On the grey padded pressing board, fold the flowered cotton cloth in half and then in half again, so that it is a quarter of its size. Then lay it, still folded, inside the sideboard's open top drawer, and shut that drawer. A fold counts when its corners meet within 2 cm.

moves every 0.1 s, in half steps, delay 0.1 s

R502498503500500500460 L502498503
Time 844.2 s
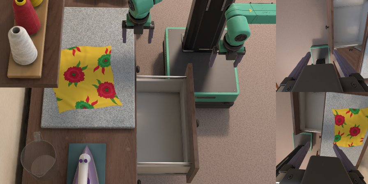C565 R508848463500600500400500499080e495819529 L587857444500600500400500499080e654811476

R499504498498506501460
R493512488498514501460
R489522478498522501471
R483532468498530504500e504526475
R480536463496536505500e504516479
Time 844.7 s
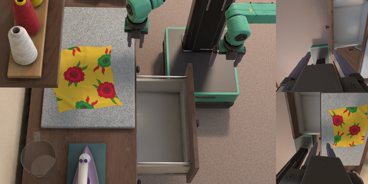C565 R506852459499600499401499512030e495823527 L588857444500600500400500499080e654810476

R480534463494538505500e504514479
R481534464494536505500e508524474
R481534464496536505500e510526470
R481536462496536505500e512520469
R480534460494538505500e511516472
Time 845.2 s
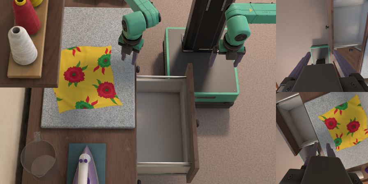C565 R500861449495600498409497542030e497828520 L588857444500600500400500499080e654811476

R480534463494538505500e512518473
R480534463495536506500e516522468
R480534463495536506500
R480534463494536505500
R480534463494536505500
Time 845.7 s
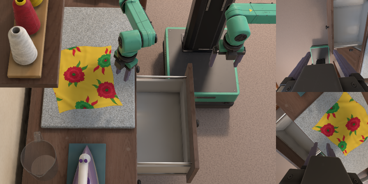C565 R494872437490599497431496573030e501833512 L588857444500600500400500499080e654811476

R480534463496538505500
R480534463496538505500
R480534463494536505500
R480534463494536505500
R478532464495536506500
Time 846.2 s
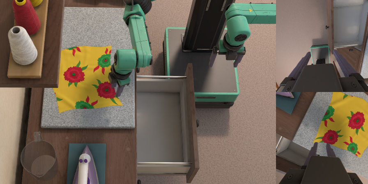C565 R488882427486599498460496592030e508838501 L588857444500600500400500499080e654810476

R482528469495532506500
R488520477495526504500
R493510488497516502500
R498502497
hold
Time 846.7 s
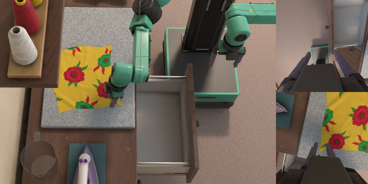C565 R484889420483599500483497598030e517837491 L588857444500600500400500499080e654810476

hold
hold
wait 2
R504496505
hold
hold
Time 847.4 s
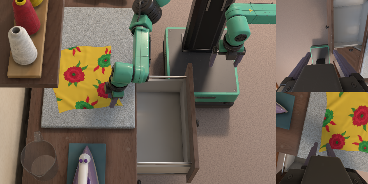C565 R484889420483598499482498598030e517837491 L588857444500600500400500499080e654810476

hold
R505508504
R505518504
R505528504498498501500
R505534504
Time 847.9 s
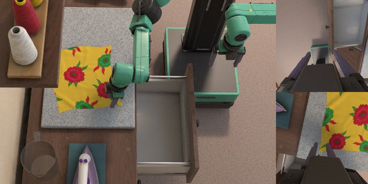C565 R484891420483599499482498598030e517838492 L588857444500600500400500499080e654810476

R504528505
R504518505500500500492
R502508506
R502504509
R500504510500500500493
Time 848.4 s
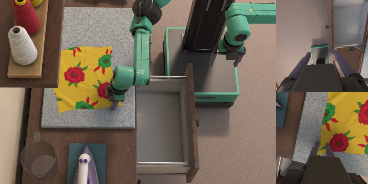C565 R485897421482598499482498598022e517841493 L588857444500600500400500499080e654810476

R500504513
R500504513500500500494
R501504514
R500504513500500500497
R500504513502500499500
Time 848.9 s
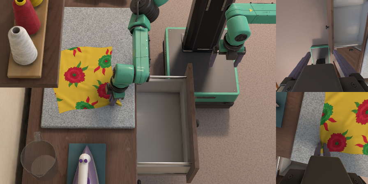C565 R485897422482598498482499598008e515842496 L588857444500600500400500499080e654811476

R500504510502500499497
R500502510
R496482518497502500500
R492460526493506500500 L501498502
R490446527490506500500e463484537
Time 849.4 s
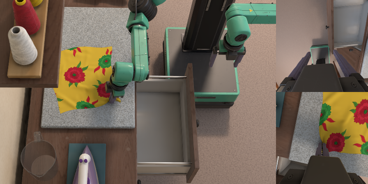C565 R484896424482598497482499598002e512842499 L588857444500600500400500499080e654811476

R493444528490506497500
R494452522493506498500
R496466515494504499500
R499482508
L501500502
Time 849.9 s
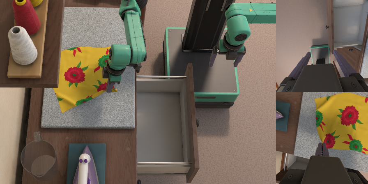C565 R481884430482598490487507599002e504839508 L588857444500600500400500499080e654810476

hold
hold
R499486518497502500500
R493476535494504499500
R486468555492506499500
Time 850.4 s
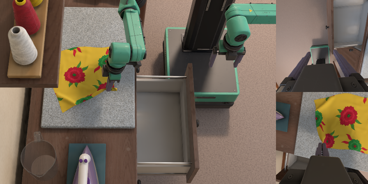C565 R481882431482598490488508599002e503838510 L588857444500600500400500499080e654811476

R484466569489508498500
R487472572489506498500
R492480573489506498500e489346593
R493492575489506498500e514356579
R491504582489508496500
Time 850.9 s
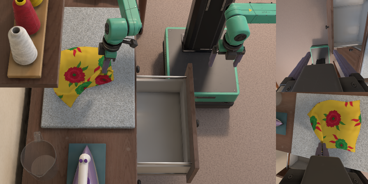C565 R477876448481596481493518598002e495813534 L587857444500600500400500499080e654811476

R490518580489510496500
R489528576488510497500
R492538566487508500500
R498542554487508500500
R503544540489508498500
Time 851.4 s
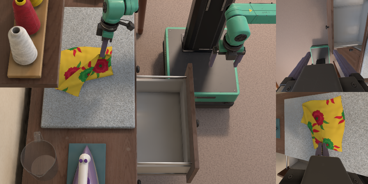C565 R474882467481594471501529596002e502793550 L587857444500600500400500499080e654811476

R503544530490506500500
R504538522493506500500
R505528516494504499500
R504514509
R502504503497500500500
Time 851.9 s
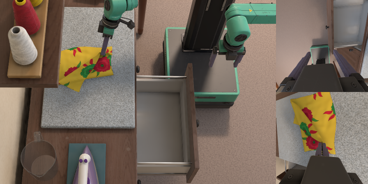C565 R474893475480591465507537593002e503792553 L587857444500600500400500499080e654811476

hold
R501498502
hold
R501496502497494500500
R502496503494486499500
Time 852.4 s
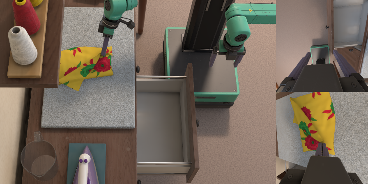C565 R475894475480591464506538592002e503793553 L588857444500600500400500499080e654811476

R505498504493478498500
R507498502492472499500
R505498504489470498500e504486489
R504498505489470498500
R502496503489470498500
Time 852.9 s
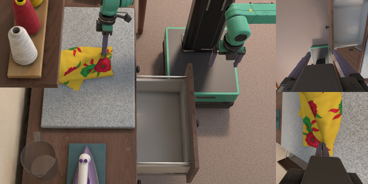C565 R475893476491588453486545588002e505789553 L588857444500600500400500499080e654811476

R508498504490468497500
R511498504490466497500
R509498506490466497500
R508498504492472499500
R508498501494478499500
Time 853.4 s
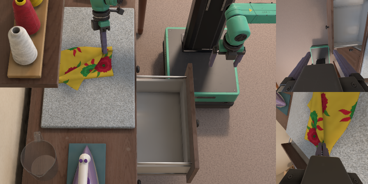C565 R476893476508583444463554575002e503801563 L587857444500600500400500499080e654811476

R506498501497488500500
hold
hold
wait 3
R500498503
hold
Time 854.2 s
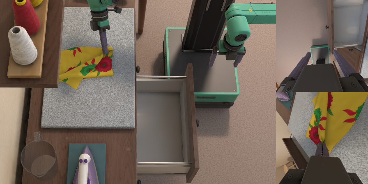C565 R477893476513582444458556572002e503805565 L588857444500600500400500499080e654811476

hold
R496500508492510496500
R492502516488520494511
R495502514489516496500
hold
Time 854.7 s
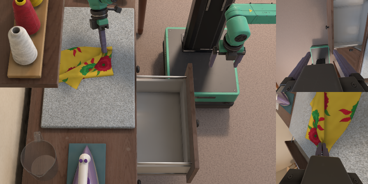C565 R476894478510579439465560572002e504806567 L587857444500600500400500499080e654811476

hold
hold
R502498506
R501498512
R500496517
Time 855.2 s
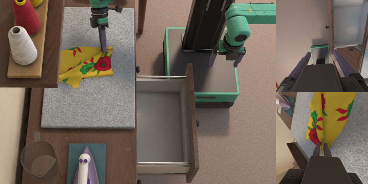C565 R475894479509577437467562571013e504806568 L588857444500600500400500499080e654811476

R501496522
R501490522
R502480519
R501462514
R502450509
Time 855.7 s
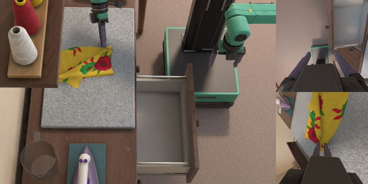C565 R475892483509577437467562571013e507805572 L587857444500600500400500499080e654811476

R504464505
hold
hold
R500498500
R499496498501500502517
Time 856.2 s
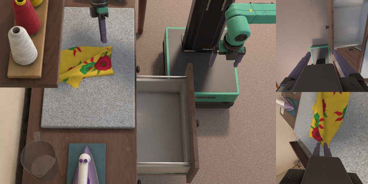C565 R475885484509577437467562571013e509803574 L588857444500600500400500499080e654811476

R492496486505502506500
R483496470510504513500
R472494449514506522500
R464492435518506527500
R463492430519506528500
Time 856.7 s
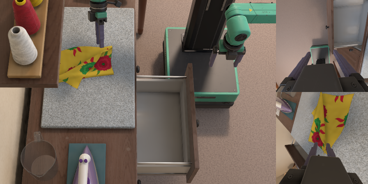C565 R471885478500582443464553576030e506797566 L588857444500600500400500499080e654811476

R465494429518508531500
R465496429517508530500
R465500429517506530500
R460502430517506532500
R460502433516508531500
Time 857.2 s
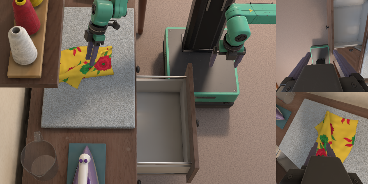C565 R461885458475588460457527586030e501792541 L588857444500600500400500499080e654811476

R468500447512508523500
R478500464509504518500
R483500470506502515500
R485496466505502516500
R478500477506504515500e503662480
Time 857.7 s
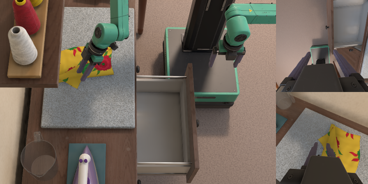C565 R453886444457586472458509590030e495811531 L587857444500600500400500499080e654810476

R474508485508508514500e523642463
R488504474508504514500e531596447
R498498481
hold
hold
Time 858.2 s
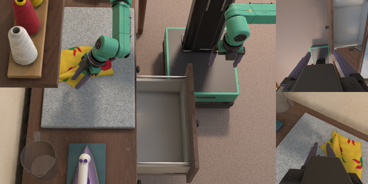C565 R449887438447582479461498592030e499840523 L587857444500600500400500499080e654811476

hold
R501498502
hold
R503506500
R504516502
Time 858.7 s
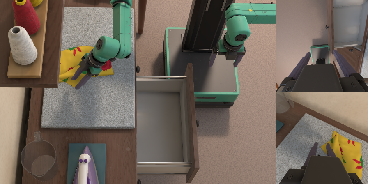C565 R449887437447582478460498592030e499840523 L587857444500600500400500499080e654811476

R504528502
R501536502501500502500
R501532502
R503524500500500500493
R501512504
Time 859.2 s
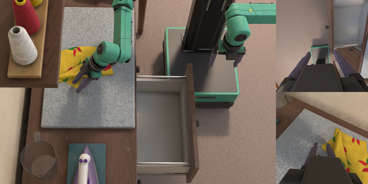C565 R449895437446582479460498592030e500844522 L587857444500600500400500499080e654811476

R500504507500500500493
R497506510500500500493
R497506512
R497506512500500497494
R497506512
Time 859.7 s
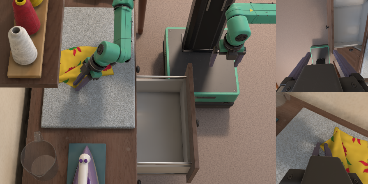C565 R449896438446581478460498592015e500844523 L588857444500600500400500499080e654811476

R498506511502500499497
R497506512
R500506510502500499497
R499506508
R498496514499498498500
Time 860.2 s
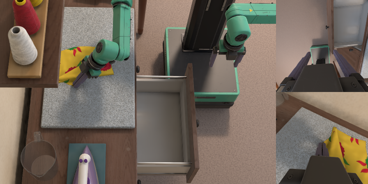C565 R448896440446581479460498592001e499842525 L588857444500600500400500499080e654811476

R494480522496494495500e480450530
R492464526494492495500e472402533
R498456521495490496500e480354517
R504458519495490496500e500350503
R502460523494490495500
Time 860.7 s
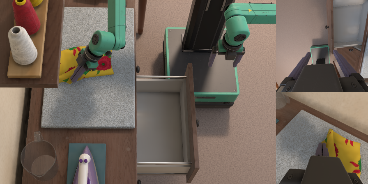C565 R446891444449582473455502589001e494822530 L587857444500600500400500499080e654810476

R498470521
R497486512
hold
hold
hold
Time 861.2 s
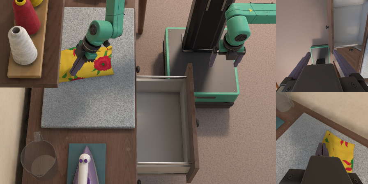C565 R446885447452582468451505587001e496805531 L587857444500600500400500499080e654811476

hold
hold
hold
hold
hold
R496492515498496497500
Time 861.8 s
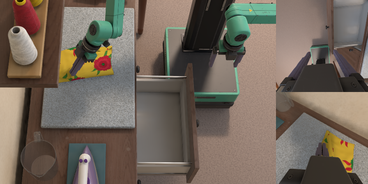C565 R446885447452582469451505587001e496806531 L587857444500600500400500499080e654811476

R486484531495492496500
R475480546495490496500
R469484556494488495500
R464490559491486494500
R463498560491486494500
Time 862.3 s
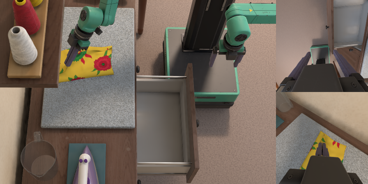C565 R439882457459582461444511582001e499797535 L588857444500600500400500499080e654811476

R459510558491488494500
R459520553491486494500
R468532541492484493500
R477538530492484493500
R485534516494486495500
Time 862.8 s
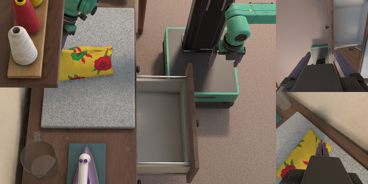C565 R429888471470580448435522573001e497802544 L587857444500600500400500499080e654811476

R492524509496490498500
R496510505
R501500504500498500500
hold
hold
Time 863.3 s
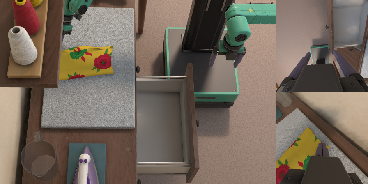C565 R426892472475579444431526568001e495811545 L588857444500600500400500499080e654811476

R496504508
R494510512500500500511
R497506510
hold
hold
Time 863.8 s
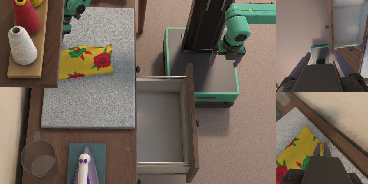C565 R425894474475579444431526568012e495812545 L587857444500600500400500499080e654811476

R502496503
R499496506
R497494510
R497490510
R498482511
R499468508
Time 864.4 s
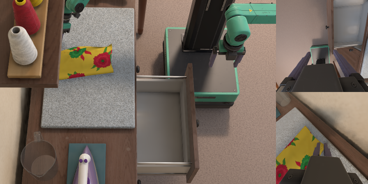C565 R424893475475579444431526568012e495812545 L587857444500600500400500499080e654811476

R504456505503498500504
R525462504508488501500
R547478503517476502500
R556486501521470502500
R557488503521468502500
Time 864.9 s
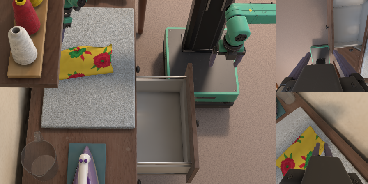C565 R429886476479582448425520563016e497806549 L588857444500600500400500499080e654811476

R558492504521468502500
R560496503522468503500
R561498505522470503500
R562502503521470502500
R564504502521468502500
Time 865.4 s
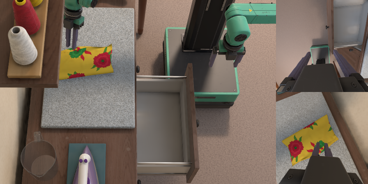C565 R444884477490592462409507541016e499801550 L587857444500600500400500499080e654811476

R565506504521468502500
R566508505521470502500
R565510504521470502500
R565510504521470502500
R565508504521468502500
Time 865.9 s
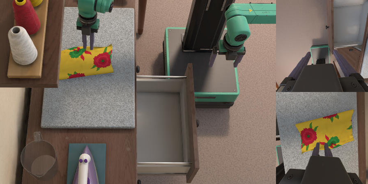C565 R462887477496598479401499514016e499799549 L588857444500600500400500499080e654811476

R566508505521468502500
R564508505520470503500
R551508505517476502500
R535504504513484500500
R520502503507492500500
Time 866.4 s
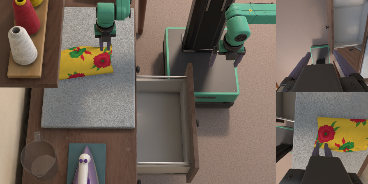C565 R478889478497600497401497486016e499799546 L588857444500600500400500499080e654811476

hold
hold
hold
R482496499498500504493
R457494492497500510500
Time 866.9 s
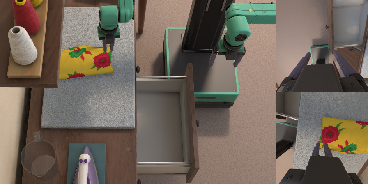C565 R480890478497600500402497482016e498800545 L588857444500600500400500499080e654811476

R434494489497500512500
R419494485496500515497
R411494484498500517500
R410494483496500518500
R411498484496500518500
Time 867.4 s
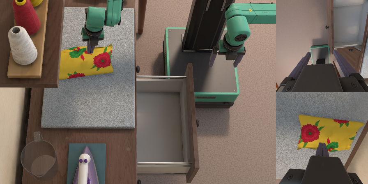C565 R462889474486599498403486482000e497804541 L587857444500600500400500499080e654811476

R411500484496500518500
R410500483497500520500
R412502483496500521500
R429504488495500516500
R450502493497500512500
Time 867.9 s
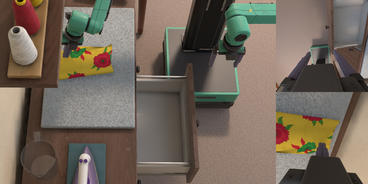C565 R435890469470595495406470483000e494815534 L587857444500600500400500499080e654811476

R475498496
hold
R501496502
hold
R501498502498500501512
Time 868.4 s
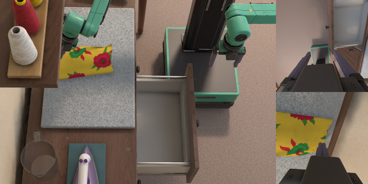C565 R430890468466594494408466483000e494820531 L588857444500600500400500499080e654811476

R502498503496508498500
R504498505491516494500
R504500505487522492500
R502500506484528489500
R502500506482532489500
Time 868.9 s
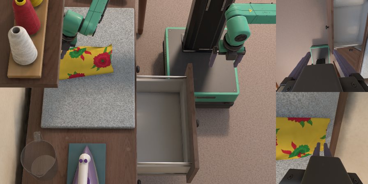C565 R430891469470595491405469498012e494819532 L588857444500600500400500499080e654811476

R504502505482532489500
R502502506482532489500
R502500506482532489500
R502500506483532488500
R502500506483530488500
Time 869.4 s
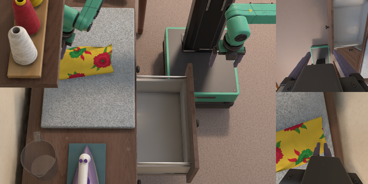C565 R430892469476596484406481528012e494817533 L587857444500600500400500499080e654811476

R502500503482530489500
R501500504482530489500
R504500505486526491500
R502498503490518493500
R502498503495508496500
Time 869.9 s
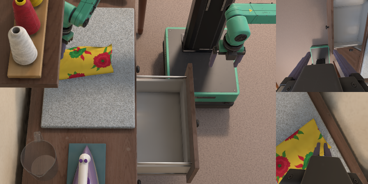C565 R430893470480595475417498556012e494815535 L587857444500600500400500499080e654811476

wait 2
R502496503500500500500
R502498503
R502506503
R505516504
R505518504
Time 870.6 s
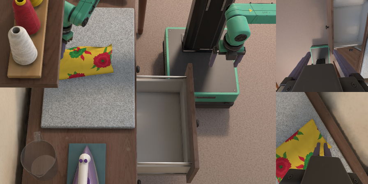C565 R430893470481595474419500558012e494815535 L588857444500600500400500499080e654811476

R504514502
R502506503
R502500503500500500505
R500500503
R496500505500500500510
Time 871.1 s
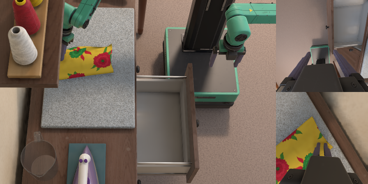C565 R430896470481594473419500558012e494816534 L588857444500600500400500499080e654811476

R496500505
R498500507500500500505
R498500507
R498500507500500500504
R496500505
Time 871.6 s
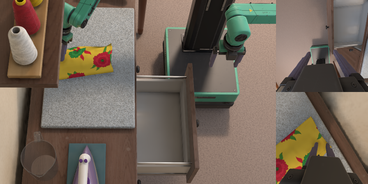C565 R429896471481594473419500558027e494816534 L588857444500600500400500499080e654811476

R498500504
R500500503
R501498504
R501492504
R501482502
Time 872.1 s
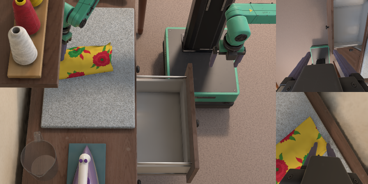C565 R428896472481595473419500558031e494817534 L588857444500600500400500499080e654811476

R503466500
R504458502
R504470502
hold
hold
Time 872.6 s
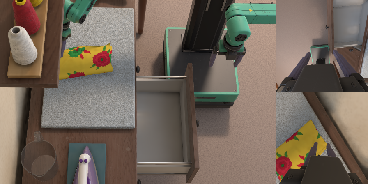C565 R428890472481594473419500558031e494814535 L588857444500600500400500499080e654811476

hold
hold
R502496503
R511496504503496500493
R524494505506490501500
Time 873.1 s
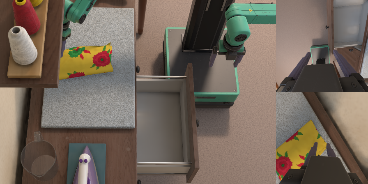C565 R428890472481595473418500558031e494814535 L588857444500600500400500499080e654811476

R539494509507480500500
R553492511510472497492
R561492512513470498500
R564492512515468496500
R567496513515466496500
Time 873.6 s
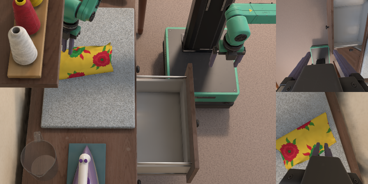C565 R441888474487597479408496538016e496807539 L588857444500600500400500499080e654811476

R571498512513466498500
R575500514513468498500
R581502515515468496500
R584506515515468496500
R586508515515468496500
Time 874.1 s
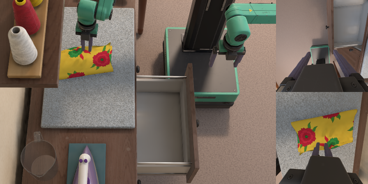C565 R460889477494599490400495507016e498800543 L588857444500600500400500499080e654811476

R585510517513468498500e507482500
R580516517513470498500e505486496
R559520519510478497500e502494496
R527526522
R503522528
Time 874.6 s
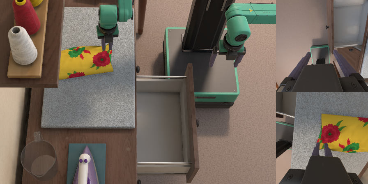C565 R479894481497600500402497482016e500795544 L588857444500600500400500499080e654811476

R496514531
R498506527
R500504517
R500502507
hold
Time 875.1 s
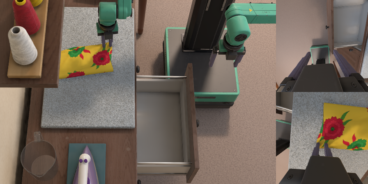C565 R478897487497600499402497482016e501794545 L588857444500600500400500499080e654811476

R501496502
R501484502
R504470492500498500520
R509462478
R513466460
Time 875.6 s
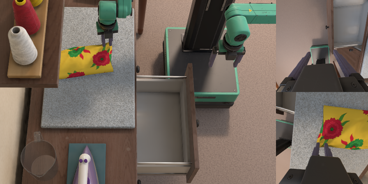C565 R479893486497600500402497481028e501793546 L587857444500600500400500499080e654811476

R515478444
R513488443
R511492454
R508494474
R506494491
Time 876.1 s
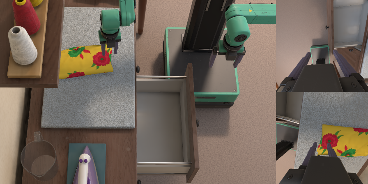C565 R482889472497600500402498481036e498799541 L587857444500600500400500499080e654811476

hold
hold
hold
R501510504
R500522507
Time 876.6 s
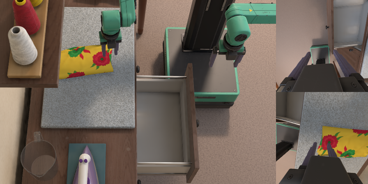C565 R482888472497600500402497481036e498800540 L588857444500600500400500499080e654811476

R499530508
R499536508
R500532507
R502520503
R504508499
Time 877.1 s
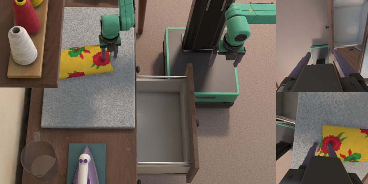C565 R481897473497600500402497481036e497802539 L587857444500600500400500499080e654811476

R506504495
R508504491
R509506488499502498493
R504506489
R498506491
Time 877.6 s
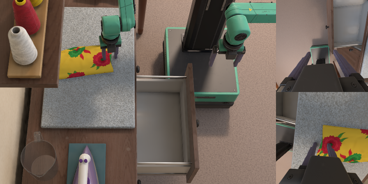C565 R482897472497600500402497482030e496804538 L588857445500600500400500499080e654811476

R494506495499500498493
R490506497
R490506500500500500493
R490506500
R490506500500500500494
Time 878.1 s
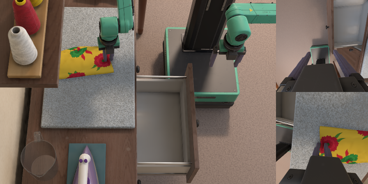C565 R480897471497600499402497482014e496805537 L588857444500600500400500499080e654811476

R488506501
R493506500500500500497
R496504501
R494486502500500503500
R490466500499500506500
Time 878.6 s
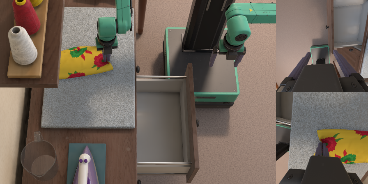C565 R478897470497600499402497482002e496806537 L588857444500600500400500499080e654811476

R493460500499500506497
R497466502498500504500
R500480503
hold
hold
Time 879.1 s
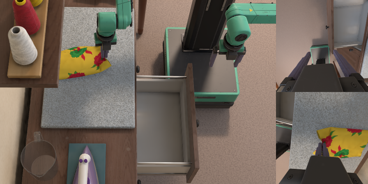C565 R476890470494600498402494482002e497802539 L588857444500600500400500499080e654811476

hold
hold
hold
R496478501
R483460498502500499500
R458452494500500503500
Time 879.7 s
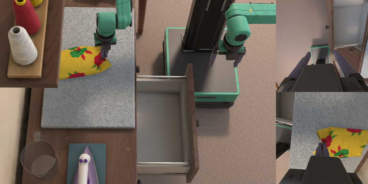C565 R475888470494600498402494482002e497802539 L588857444500600500400500499080e654811476

R436456491497500510500
R420480490496500515500
R416508488497500520500
R415528486497500520500
R418538487497500520500
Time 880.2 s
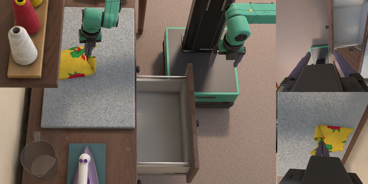C565 R458882467485599497403485482002e496806536 L588857444500600500400500499080e654811476

R426540488496500518500
R436538491496500518500
R455532496496500515500
R473522498
R490510500
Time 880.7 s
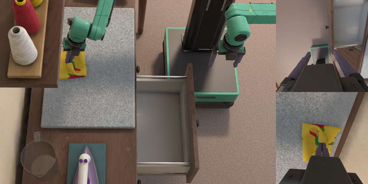C565 R439892464472596495406472483002e494821530 L587857444500600500400500499080e654811476

hold
hold
hold
hold
hold
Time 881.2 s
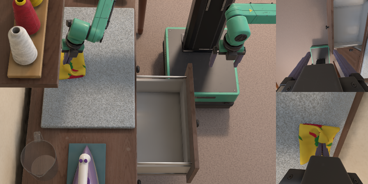C565 R438894464471595495406470483002e495823530 L588857444500600500400500499080e654811476

hold
R504496502
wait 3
R500500503500500503500
R497504502
R496506501
R496504501498500501510
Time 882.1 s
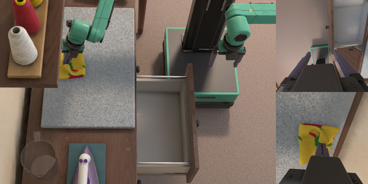C565 R437894464470595495406469483002e495824529 L588857444500600500400500499080e654811476

hold
R500496503
R497492502
R493492500499500506500
R486496501499500508500
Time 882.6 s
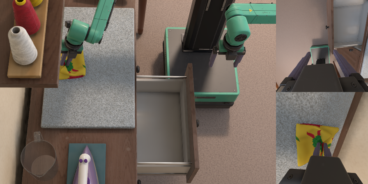C565 R436895463469595494407469483012e495826529 L587857444500600500400500499080e654811476

R480496500498500511500
R479496498497500512500
R479498498498500511500
R487502500
R496506501
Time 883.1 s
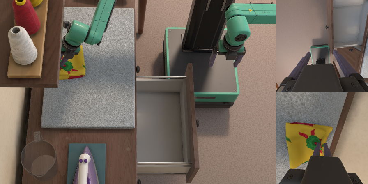C565 R430894462461592493410460484012e495828528 L588857444500600500400500499080e654811476

hold
R502498503
R505488504
R506472505
R510452507500500497500
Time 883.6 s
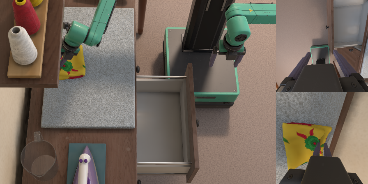C565 R429895462460591493410460483012e495829528 L588857444500600500400500499080e654811476

R517444510500500493500
R514460509
hold
hold
hold
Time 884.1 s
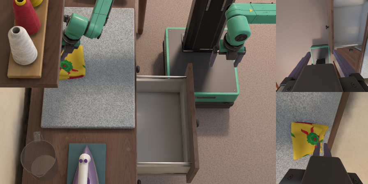C565 R432885463463593493409462484012e494821530 L588857444500600500400500499080e654811476

hold
hold
R522496493500498493500
R542500483498498484500
R561502472495498476500
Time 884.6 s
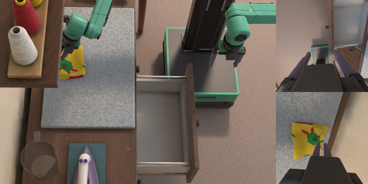C565 R433885462465593493408464483012e495822530 L588857444500600500400500499080e654811476

R575504464493498470500
R580508463493498468500
R573516468493496470500
R547530480496498481500
R519542496
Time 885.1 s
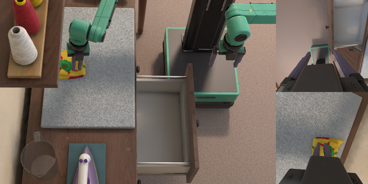C565 R451888453490599487402488482012e496829525 L588857444500600500400500499080e654811476

R507538502
R502528503
R502512503
R502500503500500500532
R502490503
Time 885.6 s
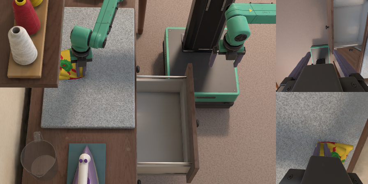C565 R453896452493599486402491482012e497833524 L588857444500600500400500499080e654811476

R502476503
R502462513503500500500
R506458528506500501500
R509468548510500500500
R511484562514500499500
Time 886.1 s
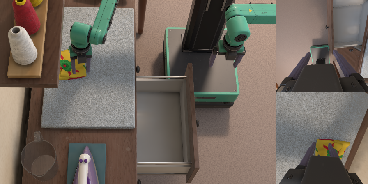C565 R454890454493599489402491482044e496829526 L587857444500600500400500499080e654811476

R512494556513502500500
R508496541510502500500
R505496524
hold
hold
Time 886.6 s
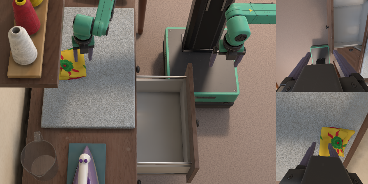C565 R455888465493600498402493482044e495815532 L588857444500600500400500499080e654811476

hold
R504508505
R504520505
R502530506
R502534506503498500500
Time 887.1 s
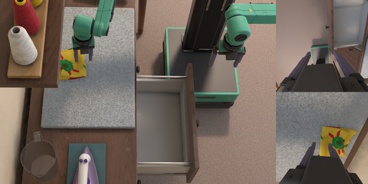C565 R455890466493600498402493482044e495816532 L588857444500600500400500499080e654811476

R501528504
R502518503500500500493
R498508501
R493500500
R487502500498500501493
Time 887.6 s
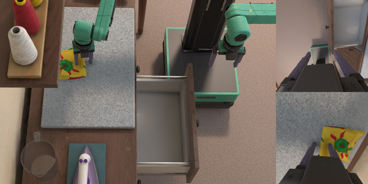C565 R455897466494600499402493481037e494820530 L588857444500600500400500499080e654811476

R487502500
R487502500500500503493
R487502500
R484502499500500500493
R486502498
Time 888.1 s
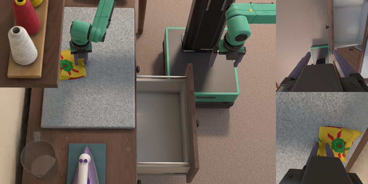C565 R452897465493600499402493481024e495825529 L588857444500600500400500499080e654811476

R493502500500500500493
R497496502
R497470502500502503496
R492438499
R492420499500500500497
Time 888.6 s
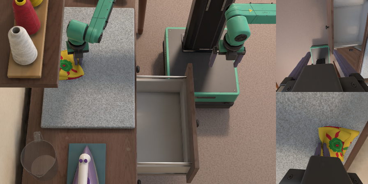C565 R449895465493600499402493482005e495827528 L587857444500600500400500499080e654811476

R496416498
R504412495
R508414491
R510430493
R509448496
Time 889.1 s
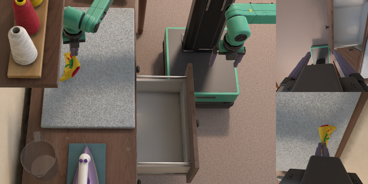C565 R448872463493600499402493482003e496828522 L588857444500600500400500499080e654811476

R507472500
R504490502
hold
hold
hold
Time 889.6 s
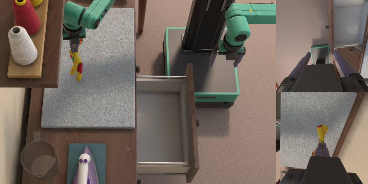C565 R449866462493600499402493482003e497828519 L588857444500600500400500499080e654811476

hold
hold
hold
hold
hold
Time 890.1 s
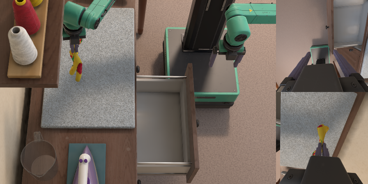C565 R449866462493600499402493482003e497828519 L588857444500600500400500499080e654811476

hold
hold
hold
hold
hold
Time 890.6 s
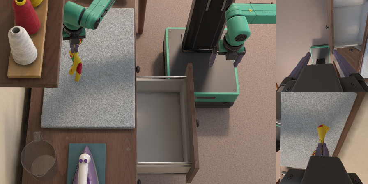C565 R449866462493600499402493482003e497828519 L588857444500600500400500499080e654811476

hold
hold
hold
hold
hold
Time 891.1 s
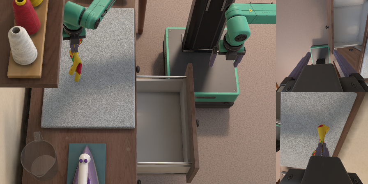C565 R449866462493600499402493482003e497828519 L588857444500600500400500499080e654811476

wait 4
R521496492497492502500 L515498504
R542494476495482504500 L531498504
R564490465492474506500 L548498507
R578488454490468507500 L558500507
R584488452490466507500 L560500507
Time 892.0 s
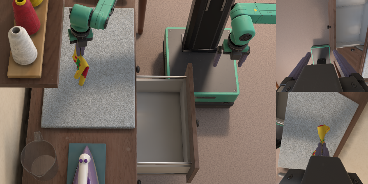C565 R456865457490599495405489471003e496827523 L593857445500600500400500499080e660811476

R585488449489464506500 L559498506
R582490449489464506500 L558498507
R581490447489464506500 L558498507
R583492448489464506500 L560498507
R583492448489464508500 L562500509e549498519
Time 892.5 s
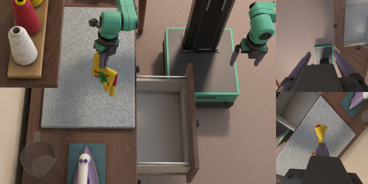C565 R478862442487598483421479443003e496829523 L609857446500600500400500499080e675813478

R582494449489466508500 L562500509
R583498451489466506500 L562498509
R582500449489464506500 L560498510
R582502449489464508500 L560498510
R582504449489466508500 L563500511
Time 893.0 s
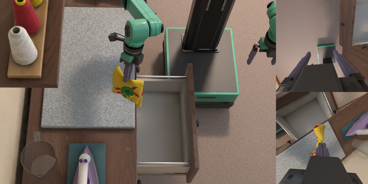C565 R501862428488595470445468423003e500836514 L625857448500600500400500499080e688814485

R583504448489466508500 L563500511
R583506448489464508500 L563500511
R582508449490464507500 L563498511
R580508450489466506500 L564498512
R580512450488466507500 L561498512
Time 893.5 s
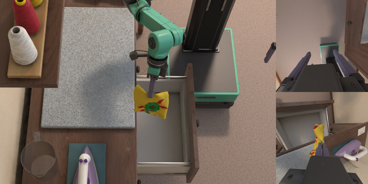C565 R523864413493591458476458413003e508841503 L642857450500600500400500499080e700816493

R574530452488468507500 L556500511
R561552455489474506500 L547500510
R535578464491484504500 L529498506
R512596476491494502500
R498602481
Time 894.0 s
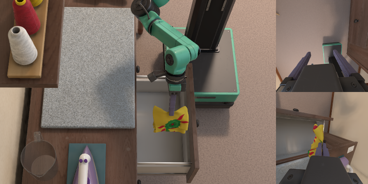C565 R540876400500586450501450414003e516847497 L655857452500600500400500499080e707817502

R497604482494500499500
R498604484493500500500
R498604484493502500500
R496604485494502499500
R496604485494502499500
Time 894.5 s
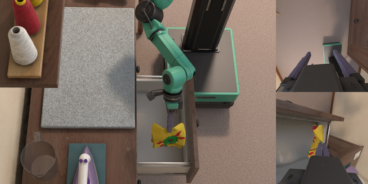C565 R541904394501584446501446416003e521855499 L655857452500600500400500499080e707817502

R495604486493502500500
R495600494
R496580521500500500500
R496558548506500501500
R495540566510502500500 L501498504
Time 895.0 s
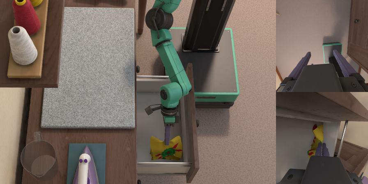C565 R541930392501582443501443418003e530862498 L655857452500600500400500499080e707817502

R495532571512502499500
R497530570514500499500
R499532568516500501500
R499534566517500500500
R499536566517500500500
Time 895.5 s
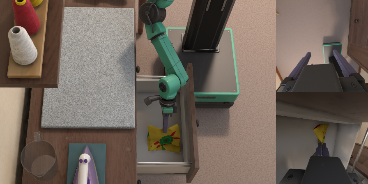C565 R540940410500588452501452412003e523865508 L655857452500600500400500499080e707817502

R498538564517500500500
R499536558516500501500
R499536553516500501500
R499536548514500499500
R500530540512500499500e498498501
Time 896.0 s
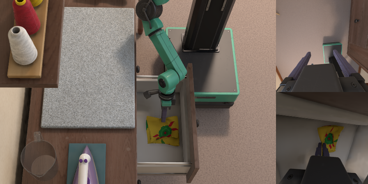C565 R540950426500594466501466406003e521866513 L655857452500600500400500499080e707817502

R499520528510500500537
R499510516
R500500507
R500490507
R501478512
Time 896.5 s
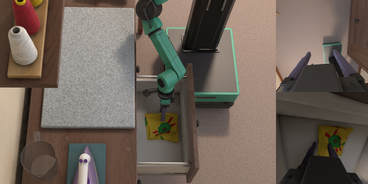C565 R540955432500596473501473404040e520866514 L655857452500600500400500499080e707817502

R500458513
R500436510
R500416507
R502404506
R504398505
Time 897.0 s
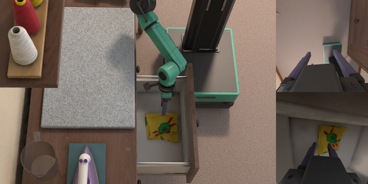C565 R540942435500596472501472404040e513861517 L655857452500600500400500499080e707817502

R505398504
R507398502
R511400502
R524404499
R538410497
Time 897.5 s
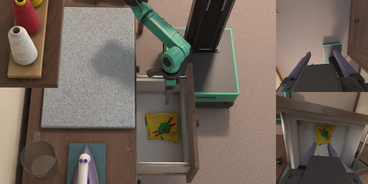C565 R542914436500596472501472404040e506852518 L655857452500600500400500499080e707817502

R540430497
R533450498
R519474498
hold
hold
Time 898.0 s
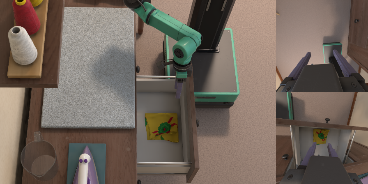C565 R550899435500596473501473404040e508851512 L655857452500600500400500499080e707817502

hold
hold
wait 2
R498500501 L501498504
hold
hold
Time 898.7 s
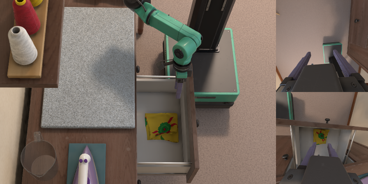C565 R550899435500596473501473404040e508851512 L655857452500600500400500499080e707817502

hold
R514500495502502509493
R529502488502504519500
R542502483503506528500
R552502479502508533493
R558502477503510538500
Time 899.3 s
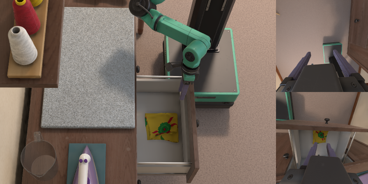C565 R555899432488596475501475403033e516855504 L655857452500600500400500499080e707817502

R559500479503510538493
R559498479503508538500
R556498478503508535493
R545498484502506529500
R532498489500504520496
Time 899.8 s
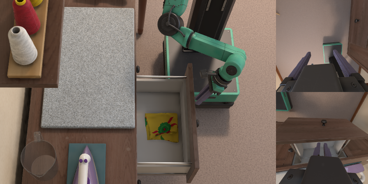C565 R571900426454587481501479402012e543855486 L655857452500600500400500499080e708817502

R515500496500502510500
R503500500500500503497
hold
hold
hold
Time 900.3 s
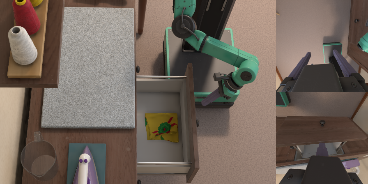C565 R575900424445582483501480402000e553853484 L655857452500600500400500499080e708817502

hold
hold
R497498502
hold
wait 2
R486498501500492500500
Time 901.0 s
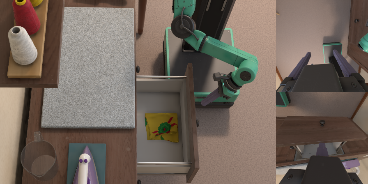C565 R575900424445582482501480402000e552854484 L656857452500600500400500499080e708817502

R473496500503482500500
R459496498504472502500
R450496497506466501500
R448496497506464501500
R449496495507464502500
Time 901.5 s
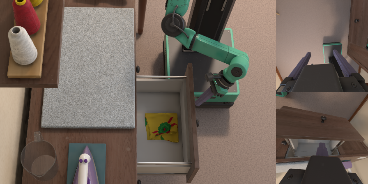C565 R567899423449582474520482404000e541854486 L656857452500600500400500499080e708817502

R449496495507464502500
R452500496506462501500
R455504496504462502500
R458508497505464504500
R461514494507464502500
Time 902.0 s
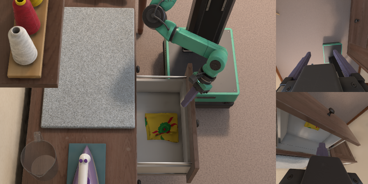C565 R554899421459583462553488416000e523850493 L655857452500600500400500499080e708817502

R465518493506464501500
R468522494506464501500
R471526494506464501500
R474530495506462501500
R475532496504462502500
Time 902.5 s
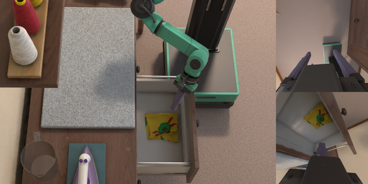C565 R545905419471585455578494438000e512847501 L655857452500600500400500499080e708817502

R476534495504464502500
R477536492506464501500
R478538494506462501500
R476544495504462502500
R477556492504466502500
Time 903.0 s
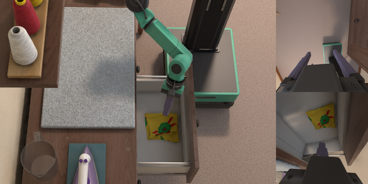C565 R539914417485587452594497466000e508844506 L655857452500600500400500499080e708817502

R477566490504470502500
R483572488503478500500
R489576486
R492576486500498500500
R495572486
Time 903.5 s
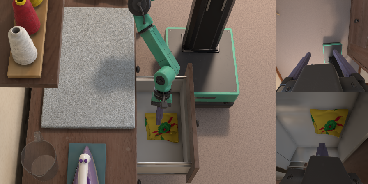C565 R533934414497588453600500492000e511849505 L655857452500600500400500499080e708817502

R497560490
R498542494
R499520498
hold
hold
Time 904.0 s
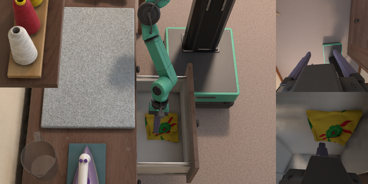C565 R531948411497588453600500492000e520856501 L655857452500600500400500499080e708817502

R501498502
R502500503500498500540
R509504508504496499500
R516510515507494500500
R524516522512490499500
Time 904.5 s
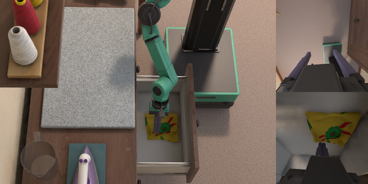C565 R533949412498589455600499494016e520856501 L655857452500600500400500499080e708817502

R524522525514488499500
R516522518510492500500
R510522510506496501500
R504520505
R501514502
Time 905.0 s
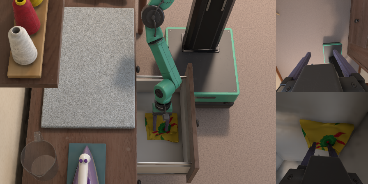C565 R537956416501593463600500501040e523857498 L655857452500600500400500499080e708817502

R500508503
R500504503
hold
hold
R498504501500502500500
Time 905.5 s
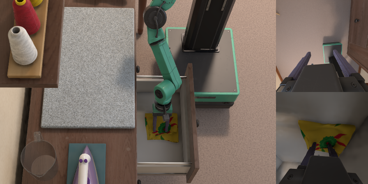C565 R537957416501593462600500501040e525858498 L655857453500600500400500499080e708817502

R497502500
R495502496500506500500
R494502492500508500500
R493502490500508500500
R494502492500508500500
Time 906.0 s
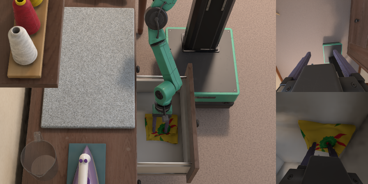C565 R537957415499593462600500497040e526858497 L655857453500600500400500499080e708817502

R495502496500506500500
hold
hold
R495502506500498500500
R494502512500494500500
R490502517500492500500
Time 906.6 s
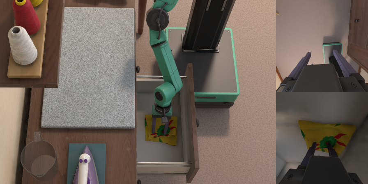C565 R536957413498593462600500494040e527859497 L655857452500600500400500499080e708817502

R488502524500488500500
R488502527500486500500
R488502527500486500500
R488502524502486499500
R490502520502490499500
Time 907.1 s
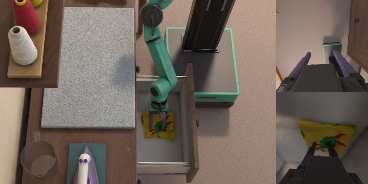C565 R533957418502592462600500505040e521857500 L655857452500600500400500499080e708817502

R495496514
R499488506501498502524
R501478494500502500500
R504472485500508500500
R505478476500518500500
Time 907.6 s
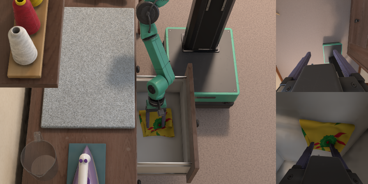C565 R532955420504593462600500509064e518855502 L655857452500600500400500499080e708817502

R510486473500524500500
R509492478500524500500
R508494484500518500500
R504496492
hold
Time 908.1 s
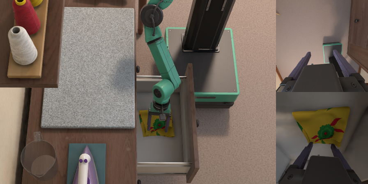C565 R534951414498593463600499492064e522856498 L655857452500600500400500499080e708817502

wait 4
R501498502
hold
hold
R501498502
hold
R501502502
R500506500
R499512498500500503500
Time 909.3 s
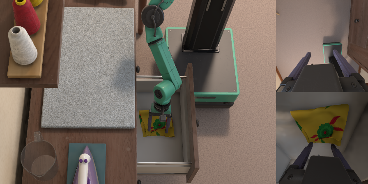C565 R534952413497593463600500490064e523856498 L655857452500600500400500499080e708817502

R498518497500498503500
R499520498
R500514500500498503500
R500510503
R501506502
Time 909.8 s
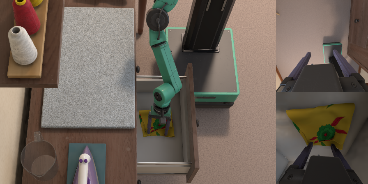C565 R534956412496593463600501491064e528858496 L655857452500600500400500499080e708817502

R498502501500498500503
R497502500500494500500
R497502500500492500505
R497502500500492500500
R496502501500492500503
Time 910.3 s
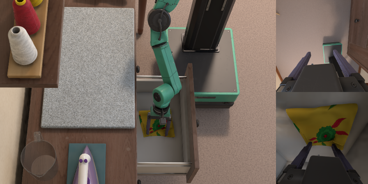C565 R534957412497593462600501495070e529859495 L655857452500600500400500499080e708817502

R496502501501492502500
R496502501501494502500
R497502502500496500500
hold
hold
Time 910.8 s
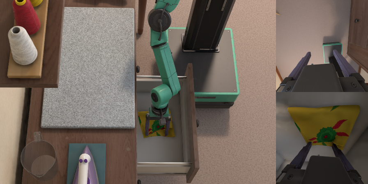C565 R533957411500593462600501502073e529858495 L656857452500600500400500499080e708817502

R500498503
R500492503
R498482504
R498472504
R503458510e462474506
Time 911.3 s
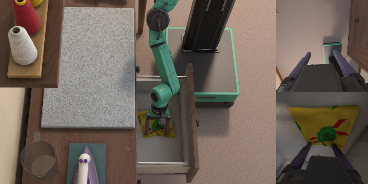C565 R533955412499593462600501502073e527857496 L655857452500600500400500499080e708817502

R505448516
R503450518
R504458515
R503474510
hold
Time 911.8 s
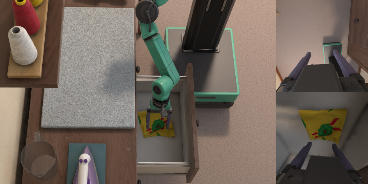C565 R533944415499592462600501501073e516850500 L655857452500600500400500499080e708817502

hold
hold
R502482503500504500493
R504462505498508501500
R505442506497512500500
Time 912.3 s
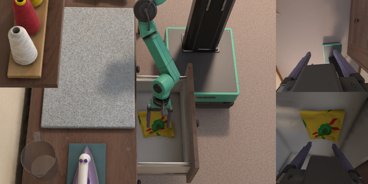C565 R534941415499593462600501501073e515849500 L655857452500600500400500499080e708817502

R504430509497516500493
R504426509497516500500
R506428508497516500493
R505442506497514500500
R504456505500510500496
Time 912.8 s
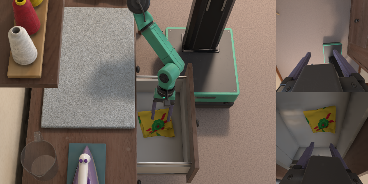C565 R535925417494591460599501489054e508843504 L655857452500600500400500499080e708817502

R502476503500504500500
R500492503
hold
hold
R505484504499510498493
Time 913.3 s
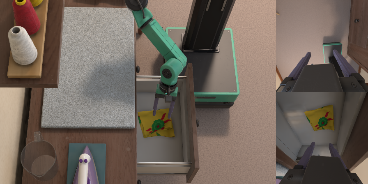C565 R535918417492591459598501483050e507841505 L655857452500600500400500499080e708817502

R510466503497518500500
R511450504494528499493
R515440506493534500500
R519438506493536500493
R526444505493538500500
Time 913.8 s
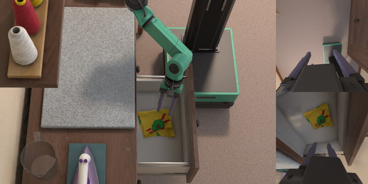C565 R537910418486590458594499467036e507840505 L655857452500600500400500499080e708817502

R535456507493538500493
R542466506493536500500
R550476507493536500493
R557484510492538499500
R563492511492538499494e557516455
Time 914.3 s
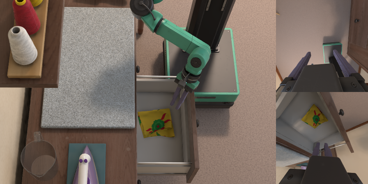C565 R548897420471587460575495435015e514842497 L655857452500600500400500499080e708817502

R567498510493538500500
R569498509493536500497
R567500510494536499500
R563506511493536498500
R556514511492536499500
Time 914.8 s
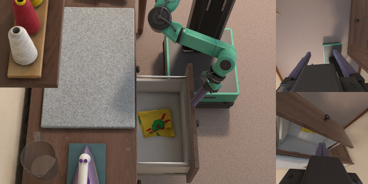C565 R566897422458584467548489413000e531847486 L655857452500600500400500499080e708817502

R539534509492536499500
R524556505492536499500
R508574504492536499500
R496580505493532500500
R492568503494526499500
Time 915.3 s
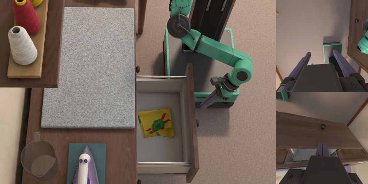C565 R575909423449583477515482403000e549853484 L656857452500600500400500499080e708817502

R494548502496518498500
R497526502496508498500
hold
hold
hold
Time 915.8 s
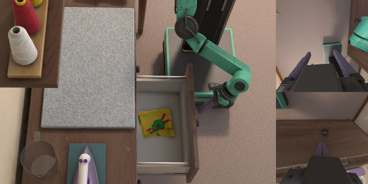C565 R575920424446582482501479402000e555857486 L656857452500600500400500499080e708817502

hold
hold
R494506502
R487512502
R484512502
R484508502
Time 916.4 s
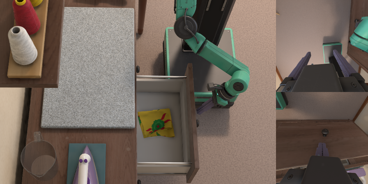C565 R573922424446582482501479402000e554857486 L656857452500600500400500499080e708817502

R484504502
R486500501
R487500502
R484500502
R476500501500502503500
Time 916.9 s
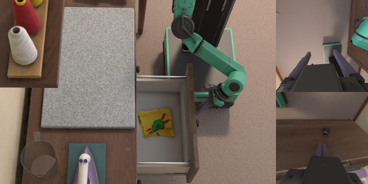C565 R571923424447582481501479402000e552858487 L656857452500600500400500499080e708817502

R463502500
R447502499500502507500
R436502501500502507500
R418502501500504510500 L496498501
R404502502500504513500e456492505
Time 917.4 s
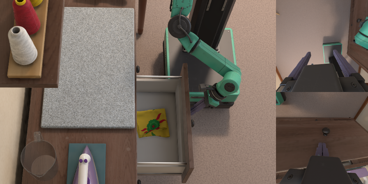C565 R565923423445581481502479402001e547858487 L656857453500600500400500499080e707817502

R394504502501504514500
R393504500501504514500
R393504500501504514500
R393504500500504513500
R394504502500504513500
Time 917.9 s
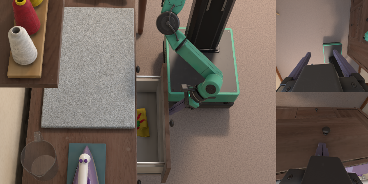C565 R541923423436575483501479402001e536856490 L656857453500600500400500499080e707817502

R397504502500504513500
R407504502500504510500
R420504503
R432502503
R440502503 L496498501
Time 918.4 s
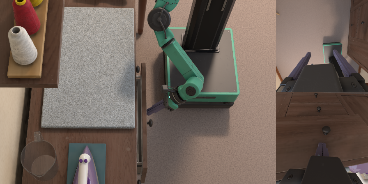C565 R519924423430570484501479402000e528855493 L656857452500600500400500499080e708817502

R448502504
R457502502
R465502503
R470502503
R472502503
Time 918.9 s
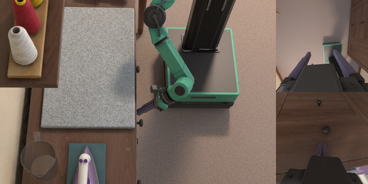C565 R510924423430570484501479402001e524854495 L656857452500600500400500499080e708817502

R472502503
R477502502
R480502503
hold
hold
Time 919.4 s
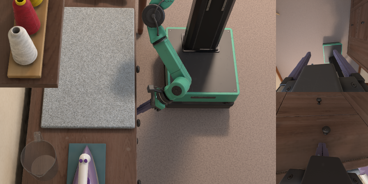C565 R508924423430570484501479402001e523853496 L656857452500600500400500499080e708817502

hold
R497500502
R517496502501500502540
R551486502501500502540e519498486
R580472503500500500540e526498478
R597460503498500501540e535500477
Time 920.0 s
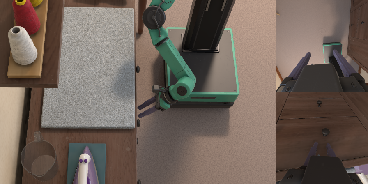C565 R515922423430570484501479402041e524853494 L655857452500600500400500499080e707817502

R597458503501500502540e540502477 L501498502
R578464501e538500477
R554476502500502500500
R527486502 L500498503
hold
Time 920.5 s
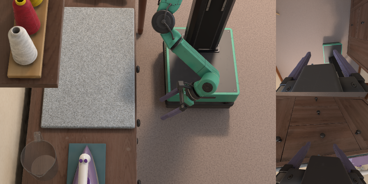C565 R535913423430569484501479402080e533853489 L655857452500600500400500499080e707817502

R501498502
hold
L498500501
hold
hold
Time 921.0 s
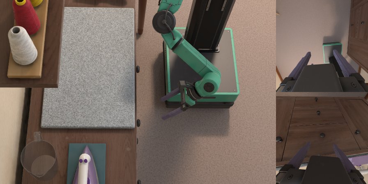C565 R536913423430569485501479402080e533853489 L655857452500600500400500499080e708817502

hold
L500498503
hold
hold
hold
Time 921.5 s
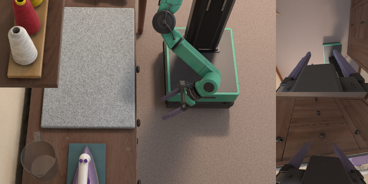C565 R536913423430569485501479402080e533853489 L655857452500600500400500499080e708817502

hold
hold
hold
hold
hold
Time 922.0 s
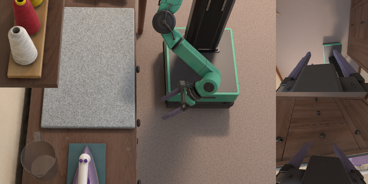C565 R536913423430569485501479402080e533853489 L655857452500600500400500499080e708817502

done
